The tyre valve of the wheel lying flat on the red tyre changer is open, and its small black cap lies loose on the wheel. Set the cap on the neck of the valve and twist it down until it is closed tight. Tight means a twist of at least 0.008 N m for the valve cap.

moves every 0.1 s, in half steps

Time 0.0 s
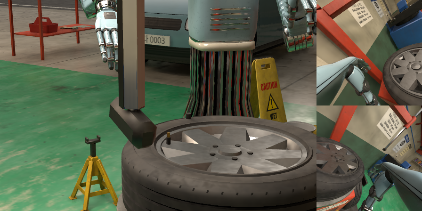C515 R469567626500600500521500402108t516523626i525655627m507655627r489656622l472656603e441534734 L599541624500600500479500598108t516477626i525345627m507345627r489344622l472344603e616558694

Rt500501500i500499500m500499500r500499500l500499501
R508502502500496500500t500508502i500488500m500488500r500488500l501493503
R523506503500492500500t500510502i500488500l500491503
R540510504500486500500t500511500i500488500m500488500r500488500l500489501
R555516506500478500500t500511499i500488500m500488500r500488500l500489499
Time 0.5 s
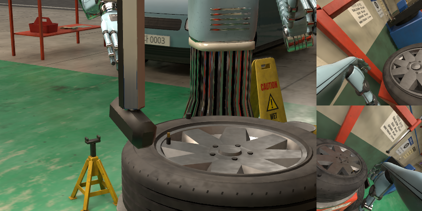C515 R475569627500600500529500404090t516534628i525641627m506641627r489642622l473644607e441535733 L599542624500600500479500598108t516477626i525345627m507345627r489344622l472344603e616558694

R568522508500472500500t500510499i500488500m500488500r500488500l500489499
R575526508500470500500t500508499i500488500m500488500r500488500l500489500
R578528509500470500500t500507499i500488500m500488500r500488500l500488500
R577530507500468500500t500510500i500488500m500488500r500488500l500489500
R577534507499468498500t500512500i500495500m500495500r500495500l500495500
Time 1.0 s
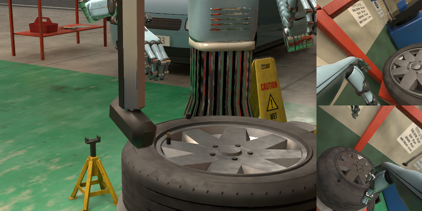C515 R494576629499600500553501415062t516545628i525623627m506623627r489624622l473626606e442537727 L599542624500600500479500598108t516477626i525345627m507345627r489344622l472344603e616558694

R575536508499468498500t500512500i500496500m500496500r500496500l500497500
R573540509501468497500t500502500i500497500
R571544509502470499500t500507500i500492499m500494499
R565546507500472500500t500503500i500498500m500499500
R557546505499472498500t500512500i499495500m500497500
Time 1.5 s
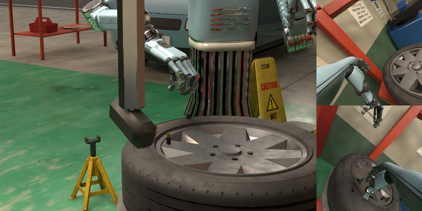C515 R515589631499600500577501437042t516558628i525616627m506618627r489620622l473623606e447543717 L599542624500600500479500598108t516477626i525345627m507345627r489344622l472344603e616558694

R544540504499478498500t500502500i500504501m500502501
R530530503499484498500
R516518504500490500500m500502500
R507506503
hold
R500500500
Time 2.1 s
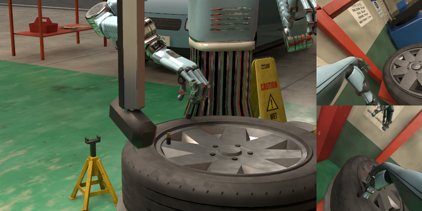C515 R521595632499600500584501446043t516559628i525619628m506619627r489620622l473623606e450546713 L599542624500600500479500598108t516477626i525345627m507345627r489344622l472344603e616558694

Ri500499500m500499500r500499500l500499500
R500504500t500503499i500495500m500495500r500495500l500495500
R498512501
R497522502t500504499i500495500m500495500r500495500l500495500
R498530501t500505499i500496499m500496500r500496500l500496500
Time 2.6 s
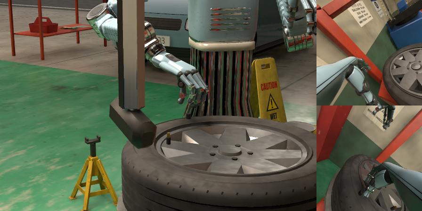C515 R521599632499600500584501446033t516563627i525614628m506614627r489614622l473618606e451548714 L599542624500600500479500598108t516477626i525345627m507345627r489344622l472344603e616558694

R500534500t500503500i500498500m500499500
R500534500t500508499i500494499m500497499l500498500
R501530502t500503500i500498500m500499500
R500524500t500507499i500495500m500496500
R500514500t500497500i500502500m500500501
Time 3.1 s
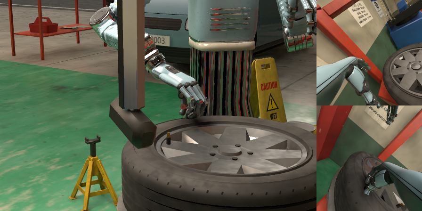C515 R521607632499600500584501446021t516571626i525608627m506610627r489612622l472615606e453551714 L599542624500600500479500598108t516477626i525345627m507345627r489344622l472344603e616558694

Rm500501500
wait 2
Rt500501500i500499500m500499500r500499500l500499500
Rt500504502i500495500m500495500r500495500l500495500
Rt500505500
Rt500505499i500495500m500495500r500495500l500495500
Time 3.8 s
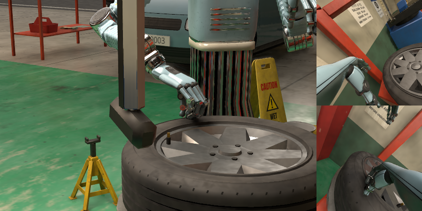C515 R521607632499600500584501446019t516571628i525607627m506608627r489608622l472611606e454551714 L599542624500600500479500598108t516477626i525345627m507345627r489344622l472344603e616558694

Rt500503499i500495500m500495500r500495500l500495500
Ri500495500m500495500r500495500l500495500
Ri500495500m500495500r500495500l500495500
Ri500495500m500495500r500495500l500495500
Rt500495501i500495500m500495500r500495500l500495500
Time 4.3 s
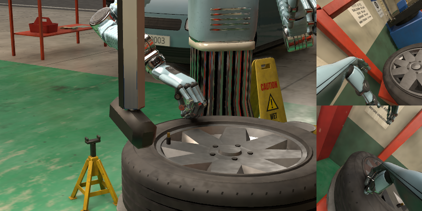C515 R521607632499600500584501446009t516574627i525600627m506601627r489601623l472604606e454551714 L599542624500600500479500598108t516477626i525345627m507345627r489344622l472344603e616558694

Rt500502499i500501500m500501500r500494500l500495500
Rt500506498i500501500m500501500
Rt500509497i499500499
Ri499497499m500499499
R498488497i499496499m500498499
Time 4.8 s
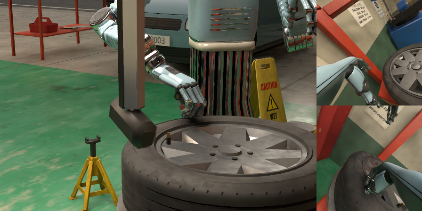C515 R521607632499600500584501446007t516577626i525600627m506601628r489595623l472599606e454551714 L599542624500600500479500598108t516477626i525345627m507345627r489344622l472344603e616558694

R498470492m500497499l500499500
R492456475500498500500e496488479
R482452450
R475456424500498500500
R468466405500498500500
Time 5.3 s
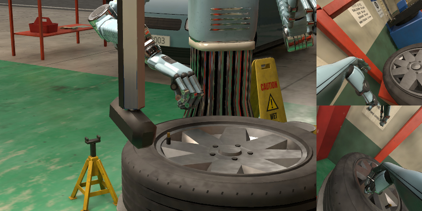C515 R517596621499600500585501447007t516577626i524599627m507601627r489595623l472598606e453548706 L599541624500600500479500598108t516477626i525345627m507345627r489344622l472344603e616558694

R464480398500498500500
R465490395500498500500
R465500400500498500500
R468508409498498501500
R476516430
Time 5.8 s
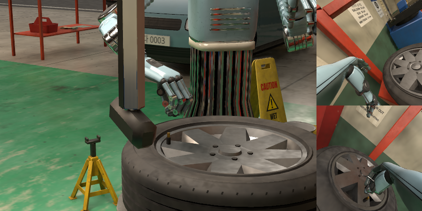C515 R508594595501600501586500449007t516577626i524599627m507601627r489595623l472598606e466544682 L599542624500600500479500598108t516477626i525345627m507345627r489344622l472344603e616558695

R483522452
R491518473
hold
hold
hold
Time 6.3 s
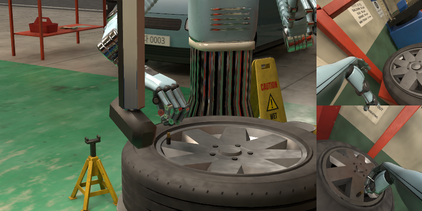C515 R505598586500600500586500449006t516577626i524599627m506601627r489595623l472598606e472542675 L599542624500600500479500598108t516477626i525345627m507345627r489344622l472344603e616558694

hold
R499514503497500495500
R499526505495500491500
R499526505495500491500
R498518504494500494500
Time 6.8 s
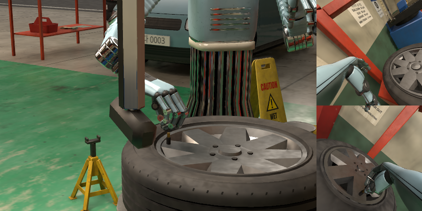C515 R505602587505600497586495449006t516577626i524599627m507601627r489595623l472598606e474544676 L599542624500600500479500598108t516477626i525345627m507345627r489344622l472344603e616558694

R498512501
R500508500499500498500
R502504499
R503502501
R501502502
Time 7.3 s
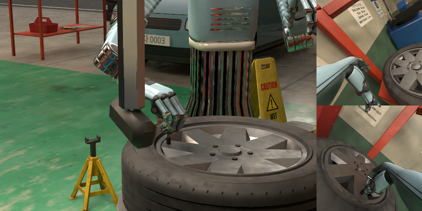C515 R505604587507600495586492449006t516577626i524599627m506601627r489595623l472598606e475545676 L599541624500600500479500598108t516477626i525345627m507345627r489344622l472344603e616558694

R499502503
R498504501
R499504498
R500504500
R501506502t501503499m500497499
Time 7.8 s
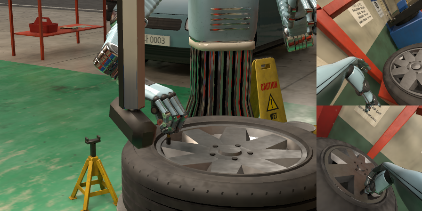C515 R505604586507600495586492449006t516577626i524599627m506601627r489595623l472598606e475545675 L599542624500600500479500598108t516477626i525345627m507345627r489344622l472344603e616558694

hold
hold
R500500500
R502496499
R502498499
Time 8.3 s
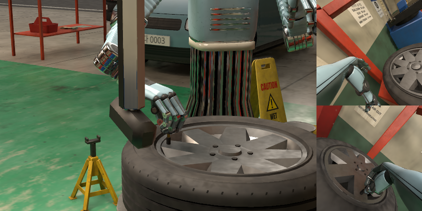C515 R505604586507600496586492449007t516576626i524599627m507600627r489595623l472598606e475545675 L599542624500600500479500598108t516477626i525345627m507345627r489344622l472344603e616558694

R502500499
R502502499
R502502499
R503500501
R502500503
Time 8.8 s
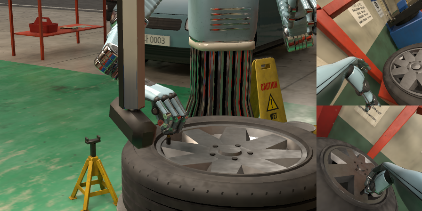C515 R505604586507600496586492449007t516576626i524599627m507600627r489595623l472598606e475545675 L599542624500600500479500598108t516477626i525345627m507345627r489344622l472344603e616558694

R499500503
R497500502
R496500500
R496500498
R501500497
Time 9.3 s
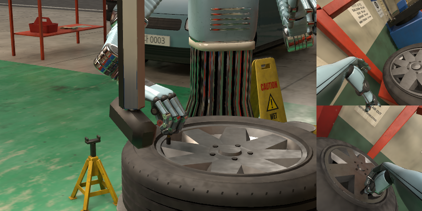C515 R505605586507600496586492449007t516576626i524599627m507600627r489595623l472598606e475545675 L599542624500600500479500598108t516477626i525345627m507345627r489344622l472344603e616558694

hold
R502502499t501503500i500499500m500498500
R501502502
hold
Rm500499499
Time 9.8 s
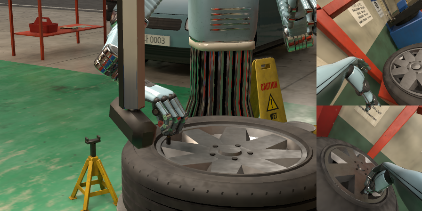C515 R505605586507600496586492449007t517576627i525599627m507600627r489595623l472598606e475545675 L599542624500600500479500598108t516477626i525345627m507345627r489344622l472344603e616558694

Rt500503498i500498499
hold
R500500500m500498499
R500504500t500503499
R500508500
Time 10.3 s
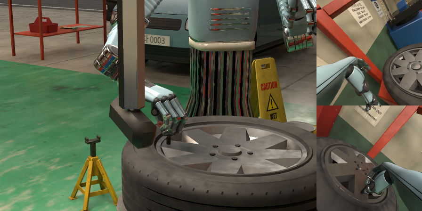C515 R505605586507600496586492449007t517576626i525599627m507600627r489595623l472598606e476545675 L599542624500600500479500598108t516477626i525345627m507345627r489344622l472344603e616558694

R500506500500504500500
R500506500501508502500t500504499i499497500
R498506501502518503500
R498506501502528503500
R498504501505534504500
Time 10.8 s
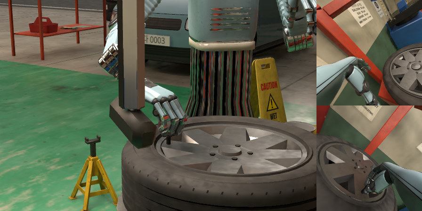C515 R505606586504600496579494438007t517576626i525599627m507600626r489595623l472598606e472549681 L599542624500600500479500598108t516477626i525345627m507345627r489344622l472344603e616558694

R500506500506536506500
R500506500506536506500
R498506501505538504500
R499506503504550502500 L500500500
R502506503501560502500
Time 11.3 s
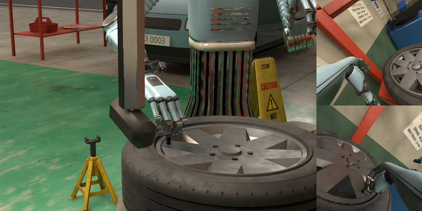C515 R505606586499600501549501413007t517576626i525599627m507600626r489595623l472598606e466551689 L599542624500600500479500598108t516477626i525345627m507345627r489344622l472344603e616558695

R502506503500568500500
R501506502500574500500
R498506501500580500500
R498504501498588501500
R498504501499594503500
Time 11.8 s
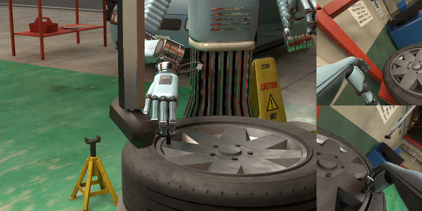C515 R505606586500600500478500402007t517576626i524599627m507601626r489595623l472598606e486566694 L599542624500600500479500598108t516477626i525345627m507345627r489344622l472344603e616558694

R498504501501596502500
R498506501501598502500
R499506503501598502500e596454416
R499504503501590502500
R497504502501574502500
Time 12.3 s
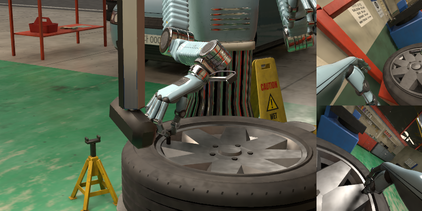C515 R505606586500600500410500457007t516576627i524599627m507600626r489595623l472598606e516560676 L599542624500600500479500598108t516477626i525345627m507345627r489344622l472344603e616558695

R499502503501562502500
R499502503501540502500
hold
R500502504500502500500
hold
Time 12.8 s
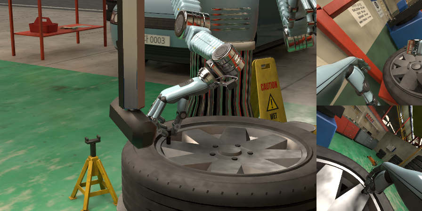C515 R505606586499600499401499486007t516576627i524599627m507600627r489595623l472598606e525546664 L599542624500600500479500598108t516477626i525345627m507345627r489344622l472344603e616558694

R499504503i500498499
Rt500502499i500499500m500499500
R499502503502500499500t500500501i500501500m500501500
Rt500499499i500503500m500503500r500503500l500503500
Rt500496500i500504500m500505500r500505500l500505500
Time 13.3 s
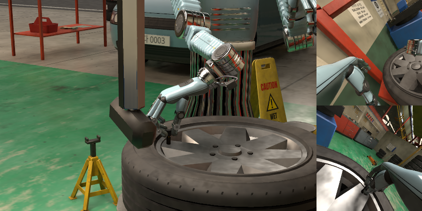C515 R505606586500600500401500486011t516574627i525601627m507602627r489597623l472599606e525546664 L599542624500600500479500598108t516477626i525345627m507345627r489344622l472344603e616558694

Rt500489499i501516500m500513500r500516500l500516500
R500496500t500485499i500515500l500518500
Rt500490500i500510500r500513500
R500496500t500499500m500503501r500507500
R500498500500482500500
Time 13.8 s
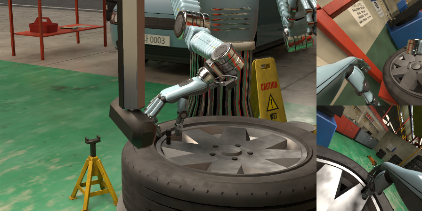C515 R505606586500600500401500486036t516562629i525616627m507614627r489614623l472618606e525546664 L599542624500600500479500598108t516477626i525345627m507345627r489344622l472344603e616558694

R500498500500458500500t500504497
R497500502500444500500t500501498
R497500502500426500500e416574581
R498502501500408500500
R501500502500400500500t500499500
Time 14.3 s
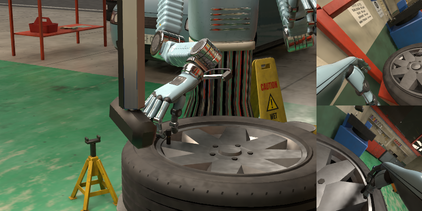C515 R505606586499600501434500425035t516564627i525616627m507615627r489615623l472618606e506565684 L599542624500600500479500598108t516477626i525345627m507345627r489344622l472344603e616558694

R501498502499400498500e375514568
R501498502499400498500
R501500502499400498500
R501498502501412497500
R501496502500426496500
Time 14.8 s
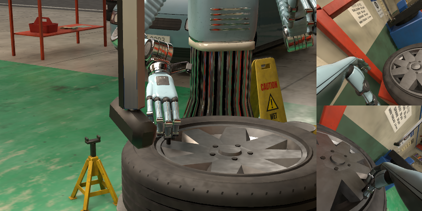C515 R505606587498600501517501401035t516564627i525616627m507615627r489616623l472618606e474560694 L599542624500600500479500598108t516477626i525345627m507345627r489344622l472344603e616558694

R500496500500432496500
R496496500501436497500
R492496498499438498500
R493496497499440498500
R498494497501438497500
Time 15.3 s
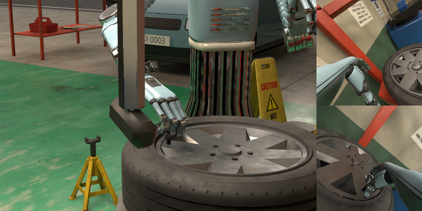C515 R504606587498600501566502425035t516564627i525616627m507615627r489616623l472618606e465545684 L599542624500600500479500598108t516477626i525345627m507345627r489344622l472344603e616558695

R501496497501436497500
R503496498499450498500
R504494500499478498500
hold
hold
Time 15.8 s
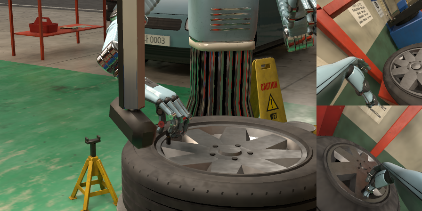C515 R505606587500600500588500452035t516564627i525616627m507615627r489616623l472618606e475541672 L599542624500600500479500598108t516477626i525345627m507345627r489344622l472344603e616558695

R500500500
Rt500505500i500495501m500495500r500495500l500495500
hold
Ri500495500m500495500r500495500l500495500
Rt500505501i500495500m500495500r500495500l500495500
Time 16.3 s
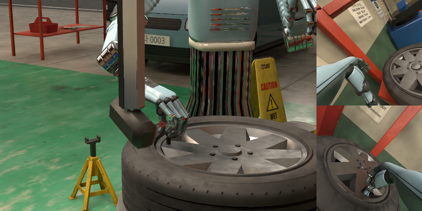C515 R505606586500600500588500452025t516568627i525610628m507610628r489610623l472613606e475541672 L599542624500600500479500598108t516477626i525345627m507345627r489344622l472344603e616558694

Rt500506500i500495500m500495500r500495500l500495500
Ri500495500m500495500r500495500l501495500
Rt500502499i500495500m500495500r500495500l501495500
Rt500501499i500494500m500495500r500495500l500495500
Ri500494500m500495500r500495500l500495500
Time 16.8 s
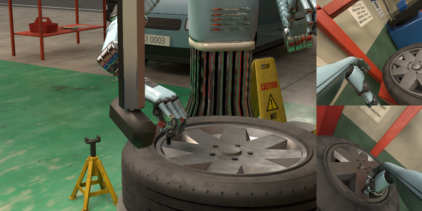C515 R505606586500600500588500452010t517575626i525602628m507602628r489602623l472605606e475541672 L599542624500600500479500598108t516477626i525345627m507345627r489344622l472344603e616558694

Rt500502500i500494500m500494500r500495500l500495500
R500500500501514502500t500505500i500500499m500500499r500495500l500495500
R497500499501542502500t500503500i500499499m500499499r500494500l500494500
R497500502500560500500t500502498i499498499m500499499
R499500503497564499500t500503498i499494499m500497500
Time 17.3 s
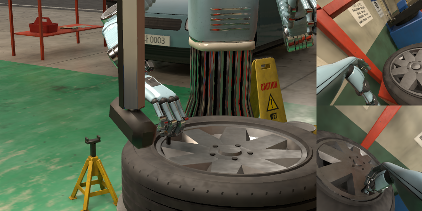C515 R505606586499600501567502425008t517577626i525601627m507601627r489594623l472597606e467544681 L599542624500600500479500598108t516477626i525345627m507345627r489344622l472344603e616558694

R502502503497562499500t500504498e473520552
R502500503499560498500i499494499
R504500502499564498500e527558537
R504500502500568500500
R501500502500572500500t501504498
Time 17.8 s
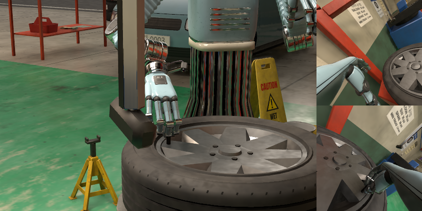C515 R505606586500600500511500401007t516577626i525600628m507600628r489594623l472597606e469556693 L599542624500600500479500598108t516477626i525345627m507345627r489344622l472344603e616558694

R500500500500584500500
R498500501500594500500
R498500501501600502500
R500500500501600502500
R500500500501600502500e620468420
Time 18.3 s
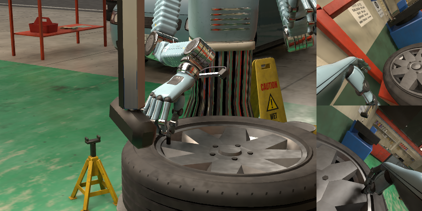C515 R505606586501600499428501430007t516575626i525599627m507599628r489594623l472597606e501567687 L599542624500600500479500598108t516477626i525345627m507345627r489344622l472344603e616558694

R501500502502596503500e602438406
R501498502502580503500
R501498502502564503500
R501496502503546501500
R499496503503522501500
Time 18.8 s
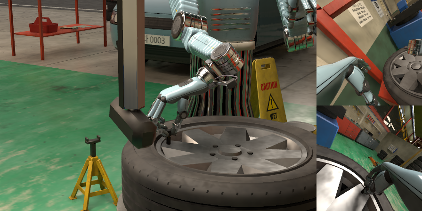C515 R505606586500600500401500485006t516575626i525598627m507599628r489594623l472597606e523548665 L599542624500600500479500598108t516477626i525345627m507345627r489344622l472344603e616558695

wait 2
R501498502500500500500t501504499i499498499
Rt500502500i500499500m500499500
Rt500500501i500501500m500501500r500501500l500501500
R499498503t500498500i500503500m500503500r500503500l500503500
Rt500494500i500505500m500506500r500506500l500506500
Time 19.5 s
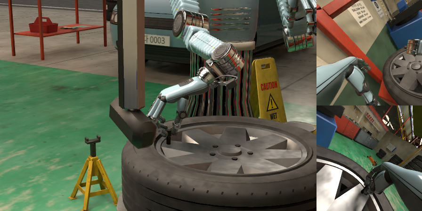C515 R505606586500600500401500486009t516574627i525600628m507600628r489595623l472598606e523547664 L599542624500600500479500598108t516477626i525345627m507345627r489344622l472344603e616558694

R499500503500502500500t501491500i500517499m500517499r500516500l499520500
R500500500t500487500i500515500m500514500l499517500
R502500499500496500500t500492500i500509499m500509499r500513500l501513500
R500500500500474500500t500497500i500501500r500508500l501505499
R498500501500454500500t500502501
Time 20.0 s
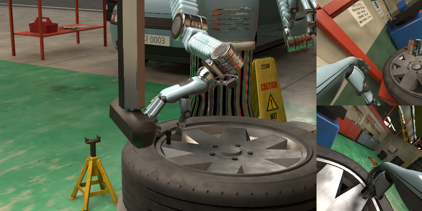C515 R505606586500600500402500478038t516561629i525616627m507616627r489614623l472618606e521551667 L599542624500600500479500598108t516477626i525345627m507345627r489344622l472344603e616558695

R498500501502438499500t500502499
R500500500502418499500t500502498 L498498501
R501500502500404500500e385556588
R500500504500400500500t500500499
R499500503499398498500
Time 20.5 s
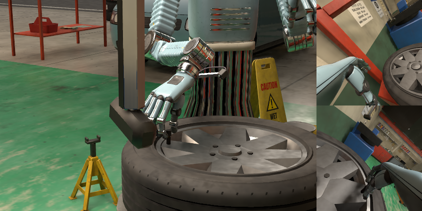C515 R505606586499600501446500416036t516563627i525615627m507616627r489616623l472619606e495566688 L599541624500600500479500598108t516477626i525345627m507345627r489344622l472344603e616558694

R503500501499398498500e367470543
R503498501499404498500
R501498502500420496500
R498496501500432496500
R498496501501436497500
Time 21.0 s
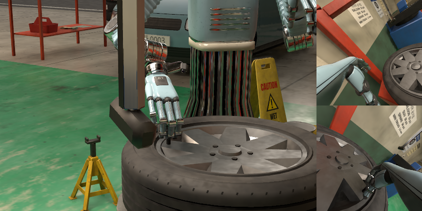C515 R506607587498600501521501402035t516563627i525615627m507616627r489616623l472619606e466553691 L599541624500600500479500598108t516477626i525345627m507345627r489344622l472344603e616558694

R496496500501440497500
R493496497501444497500
R494496494501444497500
R498496497501440497500
R501496497499438498500
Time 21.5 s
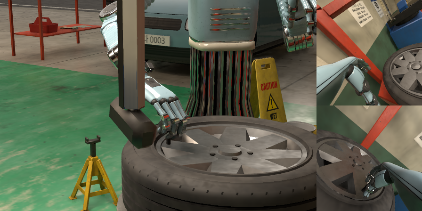C515 R505606587499600501571501430035t516563627i525615627m507616627r489616623l472619606e467543680 L599541624500600500479500598108t516477626i525345627m507345627r489344622l472344603e616558694

R503496498499448498500
R504496500502474499500
hold
R498498501500500500500
hold
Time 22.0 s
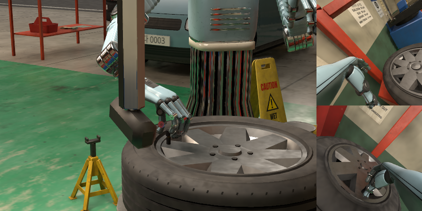C515 R505606586500600500589500454035t516563627i525615627m507616627r489616623l472619606e476540670 L599541624500600500479500598108t516477626i525345627m507345627r489344622l472344603e616558694

hold
Rt500505499i500495500m500495500r500495500l500495500
hold
Rt500505501i500495500m500495500r500495499l500494500
Rt500504500i500495500m500495500r500495499l500495500
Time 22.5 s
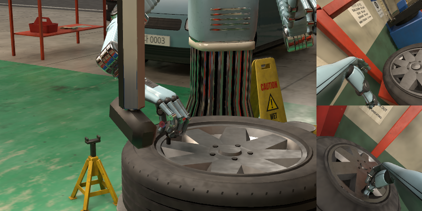C515 R505606586500600500589500454025t516568626i525610627m507611627r489611623l472614606e476540670 L599541624500600500479500598108t516477626i525345627m507345627r489344622l472344603e616558694

Rt500504500i500495500m500495500r500495500l500495500
Rt500504499i500495500m500495500r500495500l500495500
Ri500495500m500495500r500495500l500495500
Ri500495500m500495500r500495500l500495500
Ri500494500m500495500r500495500l500495500
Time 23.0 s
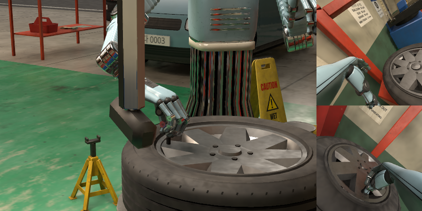C515 R505606586500600500589500454010t516575627i525602627m507602627r489602622l472605606e476540670 L599541624500600500479500598108t516477626i525345627m507345627r489344622l472344603e616558694

R501500502501504502500i500494500m500495500r500495500l500495500
R500500500501528502500t500495502i499500500m500495500r500495500l500495500
R498500501500550500500t500502500i499499500m499500500r500495500l500495500
R498500504498558501500t500505498i499498499m499501499
R498500504500560500500t500509496i500496499m500500499r500498500e453506554
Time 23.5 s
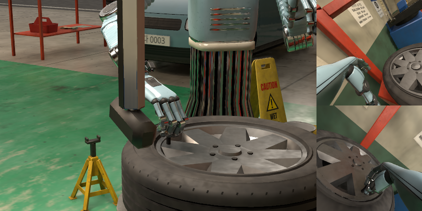C515 R505606586498600501566502425008t516576626i525601628m506600627r489596622l472598606e465543681 L599541624500600500479500598108t516477626i525345627m507345627r489344622l472344603e616558694

R500500504499558498500i499495499e473516544
R502500503497556499500
R504498502497558499500m500498500
R504498502499562498500t501503499
R503498501499568498500
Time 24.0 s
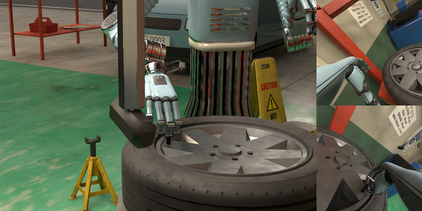C515 R505606586500600501514501401007t516577626i525600628m507600627r489595622l472598606e466552691 L599542624500600500479500598108t516477626i525345627m507345627r489344622l472344603e615558694

R502498499498580501500
R500498500498594501500
R498498501498600501500
R498498501500602500500 L500500500
R498498501500602500500
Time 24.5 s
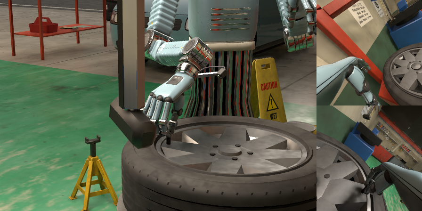C515 R505606586501600500431501428007t515576626i525599628m507600627r489595622l472597606e497566686 L599541624500600500479500598108t516477626i525345627m507345627r489344622l472344603e616558694

R500498500501600502500
R501498502502584503500e596430412 L500500500
R501498502502566503500
R499498503501552502500
R500496504501528502500
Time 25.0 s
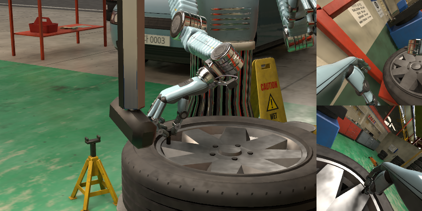C515 R505606586500600500401500485007t515576626i524598627m507601628r489595622l472597606e522548665 L599542624500600500479500598108t516477626i525345627m507345627r489344622l472344603e616558695

hold
hold
R500498504500500500500t503504499i500498499m500497499
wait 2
Rt501503499i500499499m500498499
R499498503t500501500i500499500m500499500
Rt499498500i500502500m500502500r500502500l500502500
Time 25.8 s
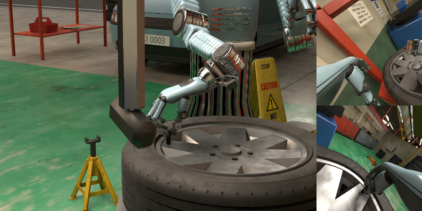C515 R505606586499600500401499486007t516576626i525598627m507601628r489595622l472597606e523546664 L599542624500600500479500598108t516477626i525345627m507345627r489344622l472344603e616558694

Rt500497501i500504500m500504500r500504500l500504500
Rt500495500i500509500m500509500r500509500l500509500
R499496503t501483500i500521500m500517500r500520501l499519500
R501484502t501483501i499521500m500517500l499522501
R501466502t500484501i499514500r500514500l501517500
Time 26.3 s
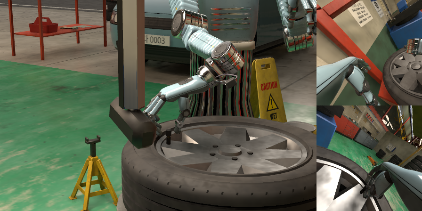C515 R505605587499600500401499486033t516564627i525614628m507614628r489610623l471612606e522547664 L599542624500600500479500598108t516477626i525345627m507345627r489344622l472344603e616558694

R500446504t500495501r500509499l501509500
R500430507 L498498501
R500424512500502500500t500502499i500499500r500504500
R501428518
R502444520t500501499
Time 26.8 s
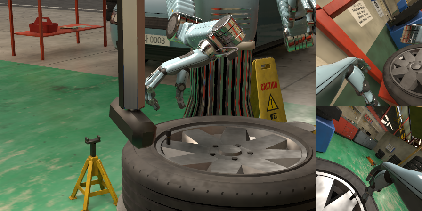C515 R505586589500600499401500487050t516555628i524622628m507622628r489623623l472625607e518549666 L599541624500600500479500598108t516477626i525345627m507345627r489344622l472344603e615558694

R501460518 L501500502
R499480510
hold
hold
hold
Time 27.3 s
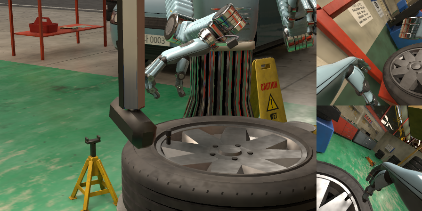C515 R505581591500600500401500487049t516556628i524622628m507622628r489623623l472625607e517550666 L599541624500600500479500598108t516477626i525345627m507345627r489344622l472344603e616558694

hold
hold
hold
hold
hold
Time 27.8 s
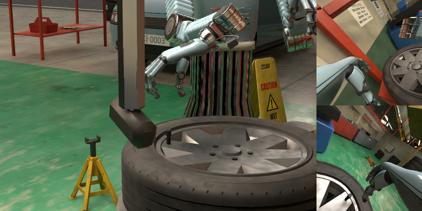C515 R505581591500600500401500487049t516556628i524622628m507622628r489623623l472625607e517550666 L599541624500600500479500598108t516477626i525345627m507345627r489344622l472344603e616558694

hold
hold
hold
hold
hold
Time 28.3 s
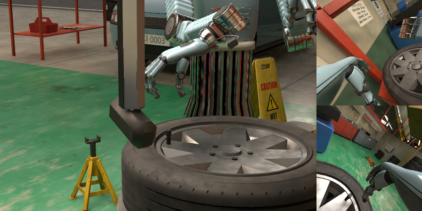C515 R505581591500600500401500487049t516556628i524622628m507622628r489623623l472625607e517550666 L599541624500600500479500598108t516477626i525345627m507345627r489344622l472344603e616558694

done
